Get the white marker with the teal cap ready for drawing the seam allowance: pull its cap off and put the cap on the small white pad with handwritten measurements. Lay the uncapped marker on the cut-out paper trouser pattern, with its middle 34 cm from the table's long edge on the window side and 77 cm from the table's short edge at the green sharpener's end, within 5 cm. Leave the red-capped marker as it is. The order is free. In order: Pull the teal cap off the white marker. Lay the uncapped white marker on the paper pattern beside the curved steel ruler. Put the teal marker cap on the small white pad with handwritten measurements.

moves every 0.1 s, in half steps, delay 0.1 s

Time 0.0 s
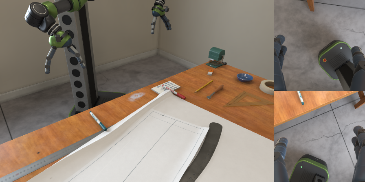C532 R422595454514590460406499466126t500425646i512574647m488574647e432530549 L538595597519595477422500438126t500575645i512426647m488426647e465529659

R499498502 L499498502
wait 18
R497502503 L497502503
R497508503e500510500 L497510503e500510500
R497520501e500522500 L497520501e500522500
R497530501e500536500 L499532502e500536500
R499542502e500546500 L499542502e500546500
R499554502e500552500 L499554502e500552500
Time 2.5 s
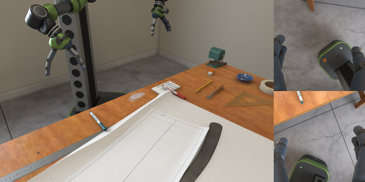C532 R422598455514590460406499466126t500425646i512574647m488574647e432533549 L538598598519595477422500438126t500575645i512426647m488426647e465532659

R499564502e501554498 L499564502e500554500
R499564502e499554497 L497566501e500554500
R497560501e500554500 L497560501e500554500
R499556502e500554500 L499556502e500554500
R499554502e500554500 L499554502e500554500
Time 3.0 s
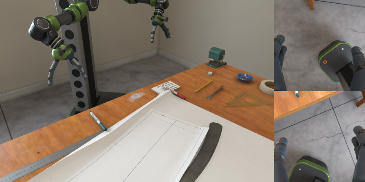C532 R422610454514590460406499466126t500425646i512574647m488574647e432543548 L538610597519595477422500438126t500575645i512426647m488426647e465543659

R499550502e500554500 L499552502e500554500
R499552504e500554500 L499552502e500554500
R497550503e500554500 L497550501e497554501
R497554503e500554500 L497552501e500554500
R497552501e500554500 L497552503e499554502
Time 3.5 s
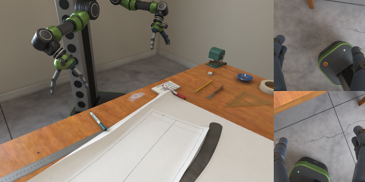C532 R422622455514590460406499466126t500425646i512574647m488574647e432555548 L538621597519595477422500438126t500575645i512426647m488426647e465554659

R499552502e500554500 L499554504e500554500
R499550502e500554500 L499552502e500554500
R499552502e500554500 L499552502e500554500
R499552502e500554500 L499552502e500554500
R499552502e500554500 L499552502e500554500
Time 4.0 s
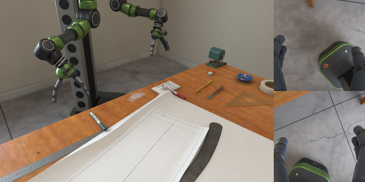C532 R422633455514590460406499466126t500425646i512574647m488574647e432566548 L538632598519595477422500438126t500575645i512426647m488426647e465565659

R497550501e500554500 L499552502e500554500
R497552501e500554500 L497552501e500554500
R497552501e500554500 L497552501e500554500
R499552502e500554500 L497552501e500554500
R499550502e500554500 L499552502e500554500
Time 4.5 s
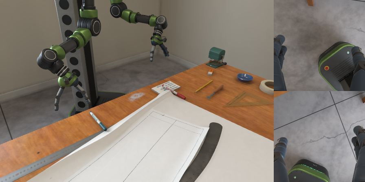C532 R422644455514590460406499466126t500425646i512574647m488574647e432577548 L538644598519595477422500438126t500575645i512426647m488426647e465576659

R499548502e499554502 L499550502e500554500
R499542502e501554503 L499542502e497554501
R499534502e501548503 L499532502e497548501
R499520502e501532503 L499520502e497532501
hold
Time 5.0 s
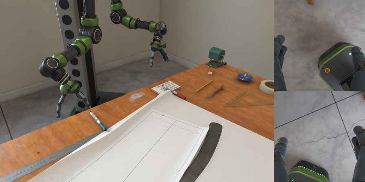C532 R422654455514590460406499466126t500425646i512574647m488574647e432588549 L538653598519595477422500438126t500575645i512426647m488426647e465587659

L497504501
hold
hold
hold
R503488497496498501500t500503500i500497500m500497500 L496488482498502499500t500497500i500504500m500504500
R509474492491496503500t500512500i500489500m500489500 L493472458495502496500t500488500i500512500m500512500
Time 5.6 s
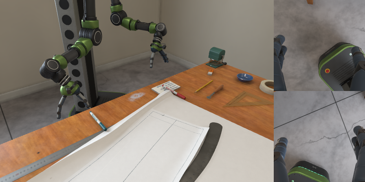C532 R422655455514590460406499466126t500425646i512574647m488574647e432590549 L538655598519595477422500438126t500575645i512426647m488426647e464589659

R517454487485494506500i500488500m500488500 L489452427491504495500t500488500i500512500m500512500
R525438483481492506500t500511499i500489499m500489499 L484438404489506494500t500489500i500511500m500511500
R527428482480490504500t500510499i500490499m500490499 L482428391487506494500t500489500i500511500m500511500
R530424480480490504500t500511500i500489500m500489500 L481424386488508492500t500489500i500511500m500511500
R530424479480490502500t500512500i500488500m500488500 L479424385488508492500t500489500i500511500m500511500
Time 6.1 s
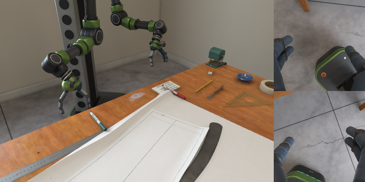C532 R426646452513587452408493462101t500440645i512558647m488558647e434590552 L536645583521594471420500440101t500560646i512442647m488442647e466588656

R530424479483490501500t500513498i500487498m500487498 L480424384485508493500t500489500i500511499m500511499
R531426477484490499500t500512494i500488494m500488494 L480424384485508493500t500489495i500511494m500511494
R530426474486490497500t500513488i500487488m500487488 L480426384485508493500t500489491i500512490m500512490
R532428468489488496500t500513486i500488486m500488486 L479424385484508492500t500487484i500513485m500513485
R534430463494488494500t500512490i500489490m500489490 L479424385484508490500t500488488i500511489m500511489
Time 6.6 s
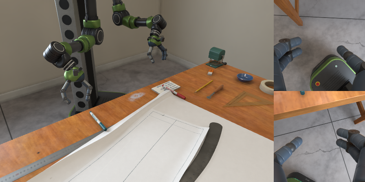C532 R432630446516580443411487457062t500460640i512538641m488538641e434590553 L532630558524589462417499445065t500542642i512460642m488460642e470586648

R534436456498488493500t500511495i500490495m500490495 L479424385484508490500t500489492i500510493m500510493
R536444449501488492500t500510498i500490498m500490498 L479426385484510490500t500489497i500509498m500509498
R537456441505488491500t500506499i500494499m500494499 L480424384484510492500t500496498i500503499m500503499
R539468435509490491500i500498500m500498500 L480424384482510490500t500497500i500503500m500503500
R541480434513490492500t500504498i500498499m500498499 L479424385482510490500t500497499i500502499m500502499
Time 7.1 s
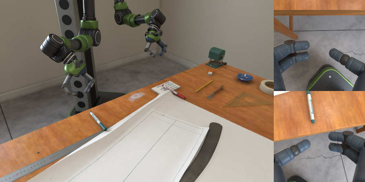C532 R440618437525578443414490450030t500476630i512523631m488523631e432589542 L528615534527583452413499450033t500526629i512475631m488475631e475582636

R544492432515492494500t500502500i500498500m500498500 L481426388482510490500t500492497i500506498m500506498
R544502439512492496500t500503499i500497499m500497499 L482428395482510490500t500498500i500501500m500501500
R543508447511494499500t500506498i500495499m500495499 L484434402482510490500t500495498i500504499m500504499
R539510460508496501500t500501500i500499500m500499500 L486446422484508490500t500503502i500499501m500499501
R530508472506498500500t500498501 L488458441487506494500
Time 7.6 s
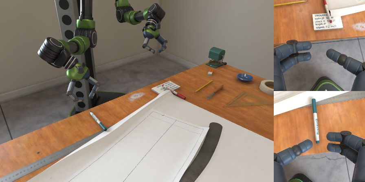C532 R449617423531582452417499444023t500480628i512520630m488520630e430584525 L525600510529575440410500456025t500521628i512478630m488478630e479575623

R518506485i500502501m500502501 L491474465t500503502
Ri500501501m500501501
R502500501500498500500 L497494497498502499500
hold
R499496502
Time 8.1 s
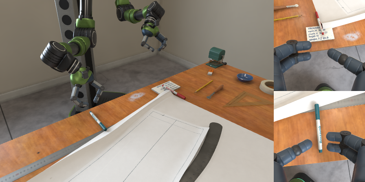C532 R453619420531584455418500443025t500479629i512520631m488520631e431583520 L524594502529571436409500459028t500523630i512478630m488478630e479572618

hold
hold
hold
R497496503 L499498504
hold
R497496503
L497498503
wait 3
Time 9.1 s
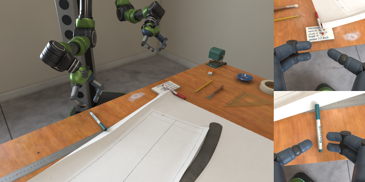C532 R453618420531584455418500443025t500478629i512520631m488520631e431583520 L524594502529571435409500459028t500523630i512478630m488478630e480572618

R501502498506502506500
R504506495515502513500
R508512490525502521500
R509518491529502527500 L499498502
R510522489533502528500
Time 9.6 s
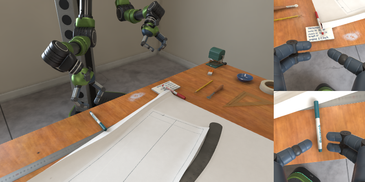C532 R454620419524590463418499443025t500478629i512520631m488520631e432581516 L523594502529571435409500459028t500523630i512478630m488478630e479572618

R509526491532502530500
R507528492534502530500
R504532493532502530500
R504534495531502527500
R503534497528502524500
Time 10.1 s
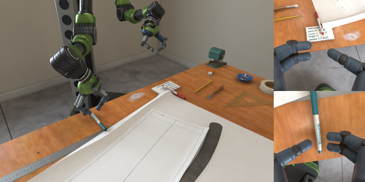C532 R455627417504599485418495444025t500478629i512520631m488520631e436574503 L524594502529571435409500459028t500523630i512478630m488478630e480572618

R502534501520500517500
R499534502
R499530502
R499524502
R499512502
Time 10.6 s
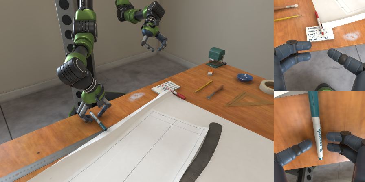C532 R455634417494600496418493443025t500479629i512520631m488520631e439567495 L524594502529571435409500459028t500523630i512478630m488478630e479572618

hold
Rt500499502
hold
Rt500498503
hold
Rt500503502i500495500m500495500
hold
Rt500503501i500495500m500495500
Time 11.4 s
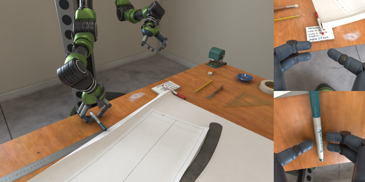C532 R456634417495600496418494443023t500480628i512520631m488520631e439567494 L524594502529571435409500459028t500523630i512478630m488478630e480572618

Rt500503501i500495500m500495500
Rt500503502i500495500m500495500
Ri500495500m500495500
Rt500503502i500495500m500495500
Rt500501502i500495500m500495500
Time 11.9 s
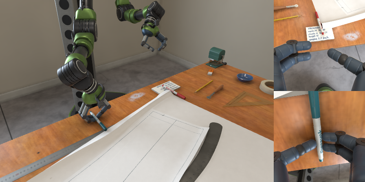C532 R456635417495600496418493443009t500486628i512512631m488512631e439567494 L524594502529571435409500459028t500523630i512478630m488478630e480572618

R495502503t500501500i500498499m500498499 L500496506
R495494503t500505497i500496496m500496496 L504494514497500501500
R495482503t500509494i500493494m500493494 L509492524495502503500
R497464503t500510494i500492495m500492495 L516488535492502504500
R510450501494500498500t500510494i500492496m500492496 L519486544491502503500
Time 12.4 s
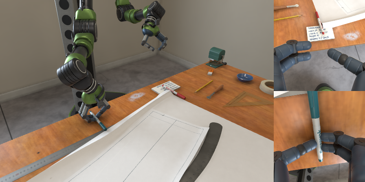C532 R455634417494600496418493443005t500488628i512510630m488510630e439567495 L524594504528570435409499460028t500523630i512478630m488478630e480573619

R530444498489500494500t500509495 L522486547491502503500
R562436498482498485500 L520486547490504505500
R592422503473494478500i500491496 L520486547490504505500
R615410515468490470500 L520486547490504505500
R623406535468486464500 L522486547490504505500
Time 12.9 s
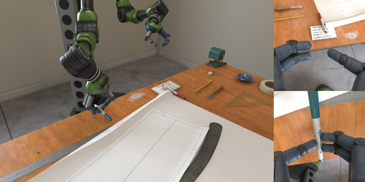C532 R464622416501599487418493443004t500489627i512509630m488509630e441570499 L528591512525567430408493462028t500523630i512478630m488478630e480576626

R625408555471482461500 L522486547492504506500
R623416575475478460500 L520488547492504504500
R619426592479474457500 L520486547491502503500
R614438606483470456500 L520486547490502505500
R606448618486468455500 L522486547490502505500
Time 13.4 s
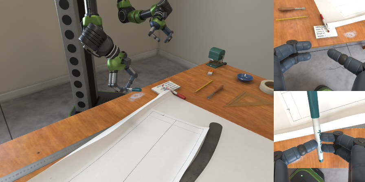C532 R490604426528591470425501434004t500489627i512509630m488509630e444579513 L533589522521563425407488465028t500523630i512478630m488478630e482578632

R601458627489466456500 L522486547490504505500
R597470634494462456500 L520486547492504506500
R593482639498460457500 L520486547492504506500
R588494641500460456500 L520486547491504503500
R585504644504460457500 L520486547491502503500
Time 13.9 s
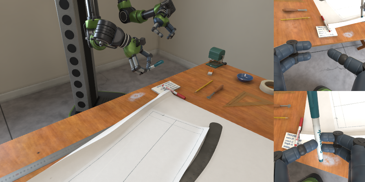C532 R512596452561575474446515417004t500489627i512509630m488509630e444586529 L538586531516558420407482468028t500523630i512478630m488478630e483580637

R582514646506462458500 L520486547491502503500
R582522646510462459500 L521486545490504505500
R578530638510464463500 L521488545492504506500
R573536628510466470500 L520488542492504506500
R563536608510472476500 L517490537492502504500
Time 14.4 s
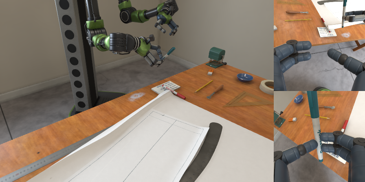C532 R529598479582557494474529408004t500489627i512509630m488509630e442589543 L542583539513553417407478471028t500523630i512478630m488478630e484581641

R549530586508478484500 L513492530
R533522559506486489500 L508494520496502501500
R518510535 L503496511
hold
hold
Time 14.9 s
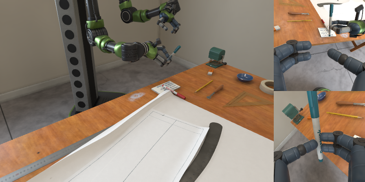C532 R541604499589544512494537407004t500489627i512509630m488509630e441590547 L545582545511550414407475474028t500523630i512478630m488478630e485581643

R497498501500498500500
hold
hold
hold
R499498502
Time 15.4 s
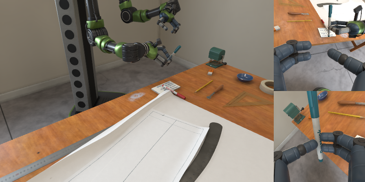C532 R541604499589544513495537407004t500489627i512509630m488509630e442589547 L545582545511550414407475474028t500523630i512478630m488478630e485581643

Ri500491494
hold
Re501508498 L499496504e503508499
Le505512497
Re501520498 Le505516497
R499496502e501522498 Le506518496
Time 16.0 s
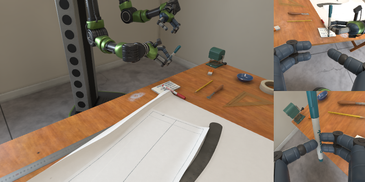C532 R541605499589544513495537407003t500489627i512509630m488509630e442590547 L545582546511550414407475474028t500523630i512478630m488478630e485582643

Re501524498 Le508520496
Re503528497 Le508524494
Re503532497 Le508526494
Re503534497 Le511528493
R497496501e504538495 Le511532491
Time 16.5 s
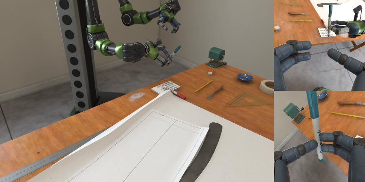C532 R541604499589544513495537407003t500489627i512509630m488509630e442596546 L545582546511550414407475474028t500523630i512478630m488478630e487586643

Re504542493 Le513534492
Re504544493 Le514536490
Re505546491 Le516538491
Re508548490 Le516538489
Re508550488 Le519540487
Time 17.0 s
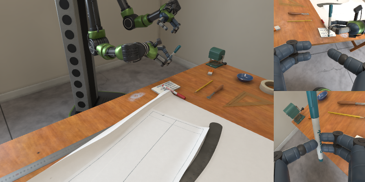C532 R541604499589544513495537407003t500489627i512509630m488509630e443604545 L545582546511550414407475474028t500523630i512478630m488478630e489593641

Re508552488 Le519540487
Re509552486 Le522540486
Re511552485 Le522540486
Re511552485 Le522538486
Re512550483 Le522538486
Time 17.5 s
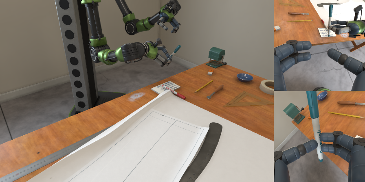C532 R541604499589544513495537407003t500489627i512509630m488509630e444615543 L545582546511550414407475474028t500523630i512478630m488478630e493602639

Re513550481 Le522536486
Re513550481 Le522536484
Re513550479 Le524534485
Re516548478 Le524534485
Re516548478 Le524532485
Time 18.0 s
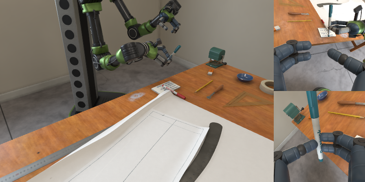C532 R541604499589544513495537407003t500489627i512509630m488509630e447625539 L545582546511550414407474474028t500523630i512478630m488478630e497609636

Re516546478 L497498501e524532485
Re516546476 Le524530485
Re516546476 Le524530485
Re517544474 L499498502e524530485
Re519544475 Le524528485
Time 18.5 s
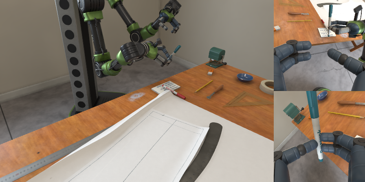C532 R541604499589544513495537407003t500489627i512509630m488509630e450635534 L545581546511550414407475474028t500523630i512478630m488478630e502616633

Re520542473 Le524528485
Re520542473 Le524526485
Re520540471 Le524526485
Re520540471 Le524526485
Re520540471 Le524524485
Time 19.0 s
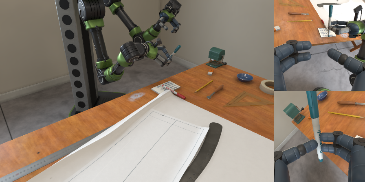C532 R541604499589544513495537407003t500489627i512509630m488509630e454643529 L545581546511550414407475474028t500523630i512478630m488478630e507622630

Re520536473 Le522522486
Re517530474 Le519518487
R499500504e515526480 L497500501e516516491
Re513522481 Le513514492
Re511520485 Le511512493
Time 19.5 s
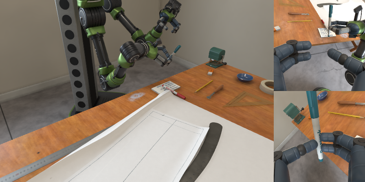C532 R541604499589544513495537407003t500489627i512509630m488509630e458650523 L545581546511550414407475474028t500523630i512478630m488478630e511626627

Re509516486 Le511510493
hold
Re507510492 Le506506496
hold
hold
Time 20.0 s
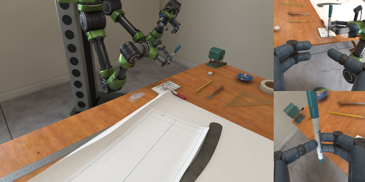C532 R541604499589544513495537407003t500489627i512509630m488509630e460653520 L545582545511550414407475474028t500523630i512478630m488478630e513628626

hold
hold
R497498501501496496500 L503502478494504504500
R498500499504490495500 L506504449491508509500
R498500499507484492500 L513508411485516514500
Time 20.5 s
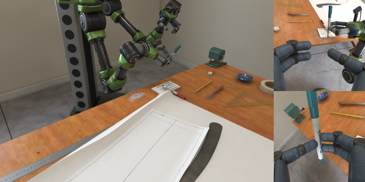C532 R541604499589543514496537407003t500489627i512509630m488509630e460654520 L545582544509549413407473475028t500523630i512478630m488478630e513628625

R499500497508480488500 L513512384480520515500
R498500499509476486500 L512514369478522516500
R498498499510474484500 L510516364476520515500
R498498499509476486500 L508516370478518514500
R498498499508478488500 L506518380481514513500
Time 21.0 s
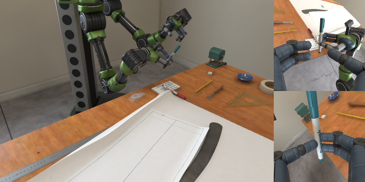C532 R541604499589534530514542411003t500489627i512509630m488509630e460653518 L548584519491537407408461493028t500523630i512478630m488478630e513621617

R500498500508482490500 L503514404484512509500
R499498502507486492500 L499510426489508509500
R499498502 L498506457
hold
L497500495498500499500
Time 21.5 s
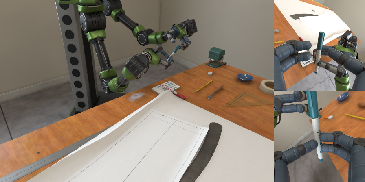C532 R541604499587527541526546415003t500489627i512509630m488509630e461652517 L548587501482528406411454503028t500523630i512478630m488478630e514610608

hold
hold
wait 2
R499494502503492497500 L496498488500502500500
R499490502506486494500 L490498473497504501500
R499488502509480492500 L486498460
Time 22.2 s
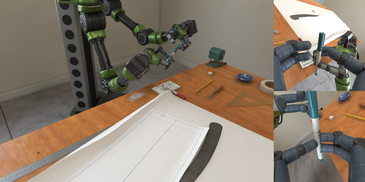C532 R541604499586526543528546416003t500489627i512509630m488509630e461652516 L548587500482527406411455504028t500523630i512478630m488478630e514609608

R499488502509482492500 L486498455497504501500
R499490504506486496500 L487500462
L490500473
hold
L495500496
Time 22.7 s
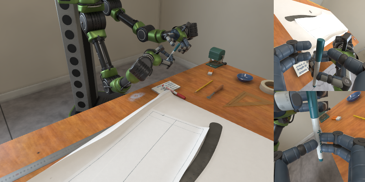C532 R541602499582521553538549421003t500489627i512509630m488509630e463650514 L546587492479526406411454507028t500523630i512478630m488478630e514602603

hold
R497498501
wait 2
Lt500495500i500505500m500505500
hold
Lt500495500
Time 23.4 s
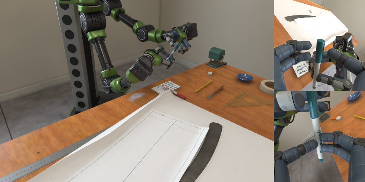C532 R541602499582521553538549421003t500489627i512509630m488509630e463650514 L546587491479526406411454507027t500522630i512479630m488479630e513601603

Lt500495500i500505500m500505500
Lt500495500i500505500m500505500
Lt500495500
Lt500495500i500505500m500505500
Lt500500499i500505500m500500501
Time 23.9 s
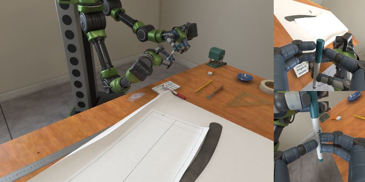C532 R541602499582521553538549421003t500489627i512509630m488509630e463650514 L546587491479526406411454507012t500515630i512486630m488486630e513601603

R499500504 L499496502t500496497i500503498m500503498
R497502503 Lt500491494i500505496m500506496
R496502505 L500494500t500487492i500507495m500509495
R496504505 L500492500t500489493
R496504505 L500490500t500491495i500508496
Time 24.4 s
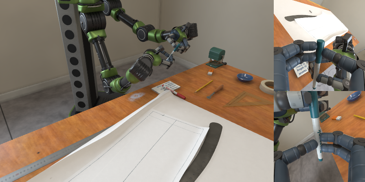C532 R541602499582521553538549421003t500489627i512509630m488509630e463650514 L546587491479526406411454507007t500512628i512488630m488487630e513601603

R496506505 L502488501i500508496m500509496
R494508506 L503484499
R491512508 L505480497
R489516509 L506480496
R486522510 L509476492
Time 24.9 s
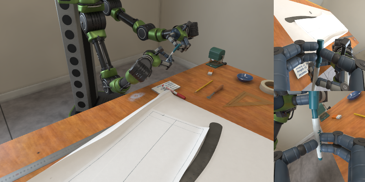C532 R540604500582521553538549421003t500489627i512509630m488509630e462651515 L547585491479526406411454507003t500510627i512490629m488489630e514599602

R488520511 L508474494
R491512508 L505482497
hold
hold
hold
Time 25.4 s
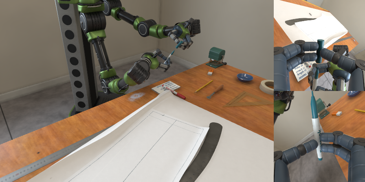C532 R538607501582521553538549421003t500489627i512509630m488509630e460653518 L548582489479526406411454507003t500510627i512490629m488489630e515592601

hold
hold
hold
Lt500492496i500507496m500509495
hold
hold
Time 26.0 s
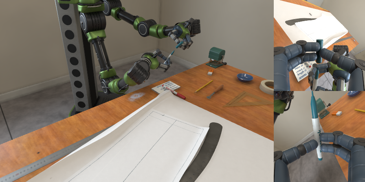C532 R538608501582521553538549421003t500489627i512509630m488509630e460653518 L548582489479526406411454507000t500509627i512494627m488489630e515592601

hold
R492500493503508503500 L501496509503496503500t500492497i500501501m500511494
R485500482506516508500 L508494515508490507500
R475500462512526515500 L512496521513482513500
R468498443515532520500 L511500523516478516500t500491495i500502500m500512493
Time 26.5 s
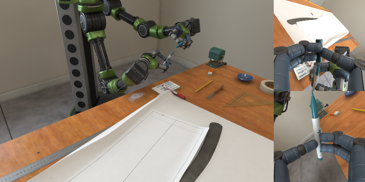C532 R537608499584522549533551421003t500489627i512509630m488509630e459653518 L549582490482528406412452503000t500509629i512497626m488489630e515594601

R467500423516538522500 L508506522518474516500
R468500411517540525500 L503510516520474517500
R470502401517540525500 L496516511520472517500
R472500394517540525500 L490520505520472517500
R472502387517542525500 L485526501520472517500
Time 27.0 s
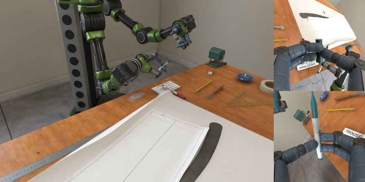C532 R531609482590532529502564423003t500489627i512509630m488509630e454654516 L551584493495539408420443480000t500509629i512498627m488489630e512606604

R474502384517542525500 L482528498520472517500
R475502380517542525500 L480530496520472517500
R477502379515542524500 L479530493519472519500
R478502377515542524500 L476534490519472519500
R478506377515542524500 L474534489520472517500
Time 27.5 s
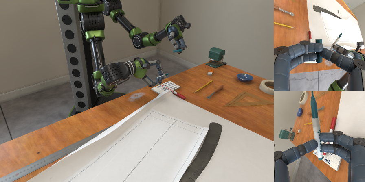C532 R526610456588546508469570435003t500489627i512509630m488509630e451649507 L548591492507552415434438457000t500509629i512498627m488489630e506614604

R480506377517542525500 L472538489520472517500
R482506378517542525500 L474538489520472517500
R485506381517542525500 L474540489520472517500
R486508384515542524500 L475540487520472517500
R486510386515542524500 L475540487520472517500
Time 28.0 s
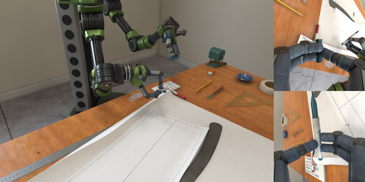C532 R523612430579561490441569457003t500489627i512509630m488509630e451642497 L543599490515565426453438437000t500509629i512498627m488489630e500619602

R487510388515542524500 L475540487520472517500
R487512392517542525500 L477540488520472517500
R490512398516542527500 L478540490521472518500
R493514403515542526500 L480540491521474518500
R493516409515540526500 L482538492520474517500i500502499m500513493
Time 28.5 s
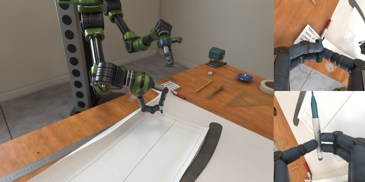C532 R520615407562576478421560486003t500489627i512509630m488509630e453632487 L539609487519577440475444421000t500509629i512498627m488489630e494620598

R493516420513538523500 L484534492520474515500
R496514431514536522500 L487530496516476514500
R497512446511530518500 L491524497515480511500
R498508461508522513500 L494518500509486509500
R498506480504514508500 L496510501507492504500
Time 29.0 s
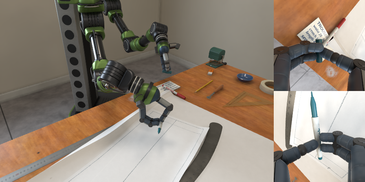C532 R518619391543586474413547512002t500490627i512508630m488508630e457622481 L536616486519586453494453412000t500509629i512498626m488489630e490618594

R499500491
L497500501502498501500
R499498502
hold
hold
hold
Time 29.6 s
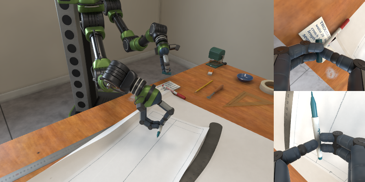C532 R518620389540588473412545517002t500489627i512508630m488508630e458620480 L536617485519588456498455411000t500509629i512498626m488489630e490617593

hold
hold
L499498502
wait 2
R504502499506500508500 L503504497503500503500
R508508494511502516500 L507510492508500509500
R516516491519502525500 L511518487513498513500
R516522489521504530500 L511524485516498516500
R514528490523504533500 L511528487517498518500
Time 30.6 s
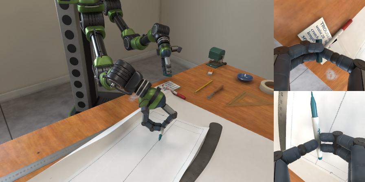C532 R520622388531593479409535520002t500489627i512508630m488508630e461616478 L537619484514590460500459409000t500509629i512498626m488489630e491613592

R513530492525504534500 L508530488517498518500
R510532495523504531500 L507532492515498518500
R505532497520504528500 L503534497514498515500
R502530501513502519500 L502532501509500509500
R499526502 L499530502
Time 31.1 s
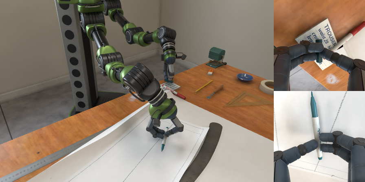C532 R522630386509599495404510527002t500489627i512508630m488508630e468598472 L539627481503596471506471405000t500509629i512498626m488489630e494601588

R499520504 L499522504
R499514504 L497516503
R499508504500500500500
Li500501500m500514492
hold
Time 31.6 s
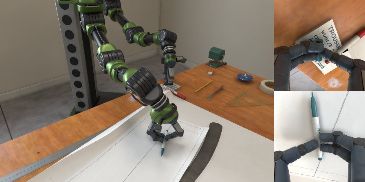C532 R522634386506600496404507527002t500489627i512508630m488508630e469595472 L539630481502596472506472404000t500509629i512499626m488489631e495600588

hold
Rt500506498i500493496m500494497 Lt500493496m500511494
Rt500502499i500498499m500498499 Lt500498499m500504498
Rt500499500i500501500m500501500 Lt500501500i500499500m500499500
Rt500497500i500503500m500502500 Lt500502500i500498500m500498500
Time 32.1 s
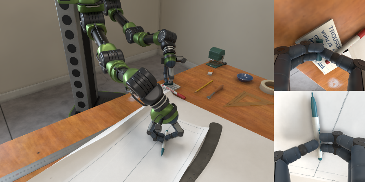C532 R522634386506600496404507527001t500490626i512508630m488508630e469595472 L539630481502596472506472404000t500509629i512499626m488489631e495600588

Rt500495501i500504500m500504500 Lt500504500i500496500m500496500
Rt500494501i500505500m500505500 Lt500505501i500495501m500495500
Rt500490502i500510501m500511501 Lt500514501i500482504m500488500
Rt500492502m500509501 Lt500511500i500479505m500492500
Rt500496502 L499500504i500477506
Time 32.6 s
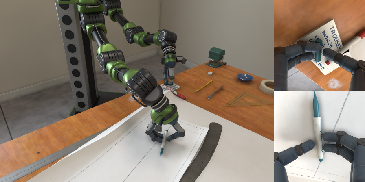C532 R522634386506600496404507527014t500483627i512514630m488514630e469595472 L539631481502596472506472404010t500515630i512494625m488483631e495600588

Rt500499501 Li500485504
Rt500500501 Li500498501
hold
Li500503501
hold
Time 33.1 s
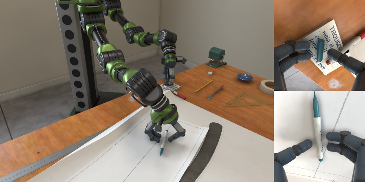C532 R522634386506600496404507527024t500479629i512520631m488520631e469595472 L539631481502596472506472404029t500523629i512476630m488478631e495600588

Li500502501
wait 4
R498498506 Lm500499500
hold
hold
hold
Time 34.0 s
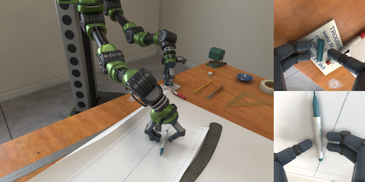C532 R522634386506600496404507527024t500479630i512520631m488520631e469596472 L539631482502596472506472404028t500523629i512479631m488478630e495600588

R499488504 L497490501
R499476504 L497478501i500499500
R499460504 L497460501
R497448503498500499500 L497448503
R496442505491498495500 L496444507497500491500
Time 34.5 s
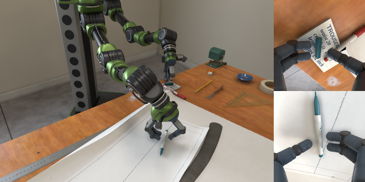C532 R522631386506600496404507527024t500479630i512520631m488520631e470595472 L539627481502596472506472404028t500523629i512478631m488478630e495599588

R494442511480496491500 L492444510495500484500
R490446518473494487500 L489444515492502474500
R487444525467494485500 L486444523491502470500
R482444534464494482500 L482444530490504467500
R480446542464494482500 L479446537488504466500
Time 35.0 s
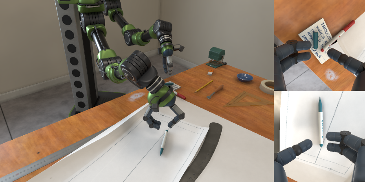C532 R521619388514597481404518522024t500479630i512520631m488520631e468604475 L538616484515593468501467406028t500523629i512478631m488478630e492603588

R473450548463494484500 L477450545488504466500
R473452550463494484500 L475452551490502467500
R474458552465494484500 L472458552491502470500
R475462551469494485500 L473462550491502472500
R478470546475494487500 L477470543493502477500
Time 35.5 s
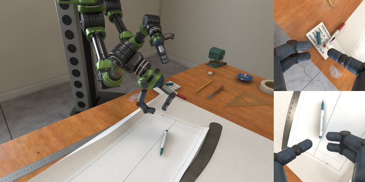C532 R516609397527586457407535511024t500479630i512520631m488520631e463623483 L534606492536585460490461408028t500523629i512478631m488478630e486617592

R482476534480496491500 L482478534496502482500
R489486521 L489486521
R492492510495498496500
R496496505 L496496505499500497500
hold
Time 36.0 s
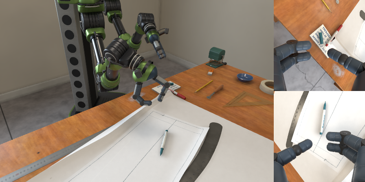C532 R514605402533579449409540504024t500479630i512520631m488520631e460630488 L531602498543579457485460410028t500523629i512478631m488478630e483624595

L497498501
hold
hold
hold
hold
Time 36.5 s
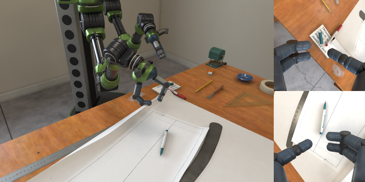C532 R514605402533579449409541504024t500479630i512520631m488520631e459630488 L531602497544579457485459410028t500523629i512478631m488478630e483624595

hold
hold
hold
hold
hold
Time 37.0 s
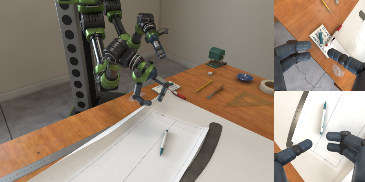C532 R514605402533579449409541504024t500479630i512520631m488520631e459630488 L531602497544579457485459410028t500523629i512478631m488478630e483624595

done
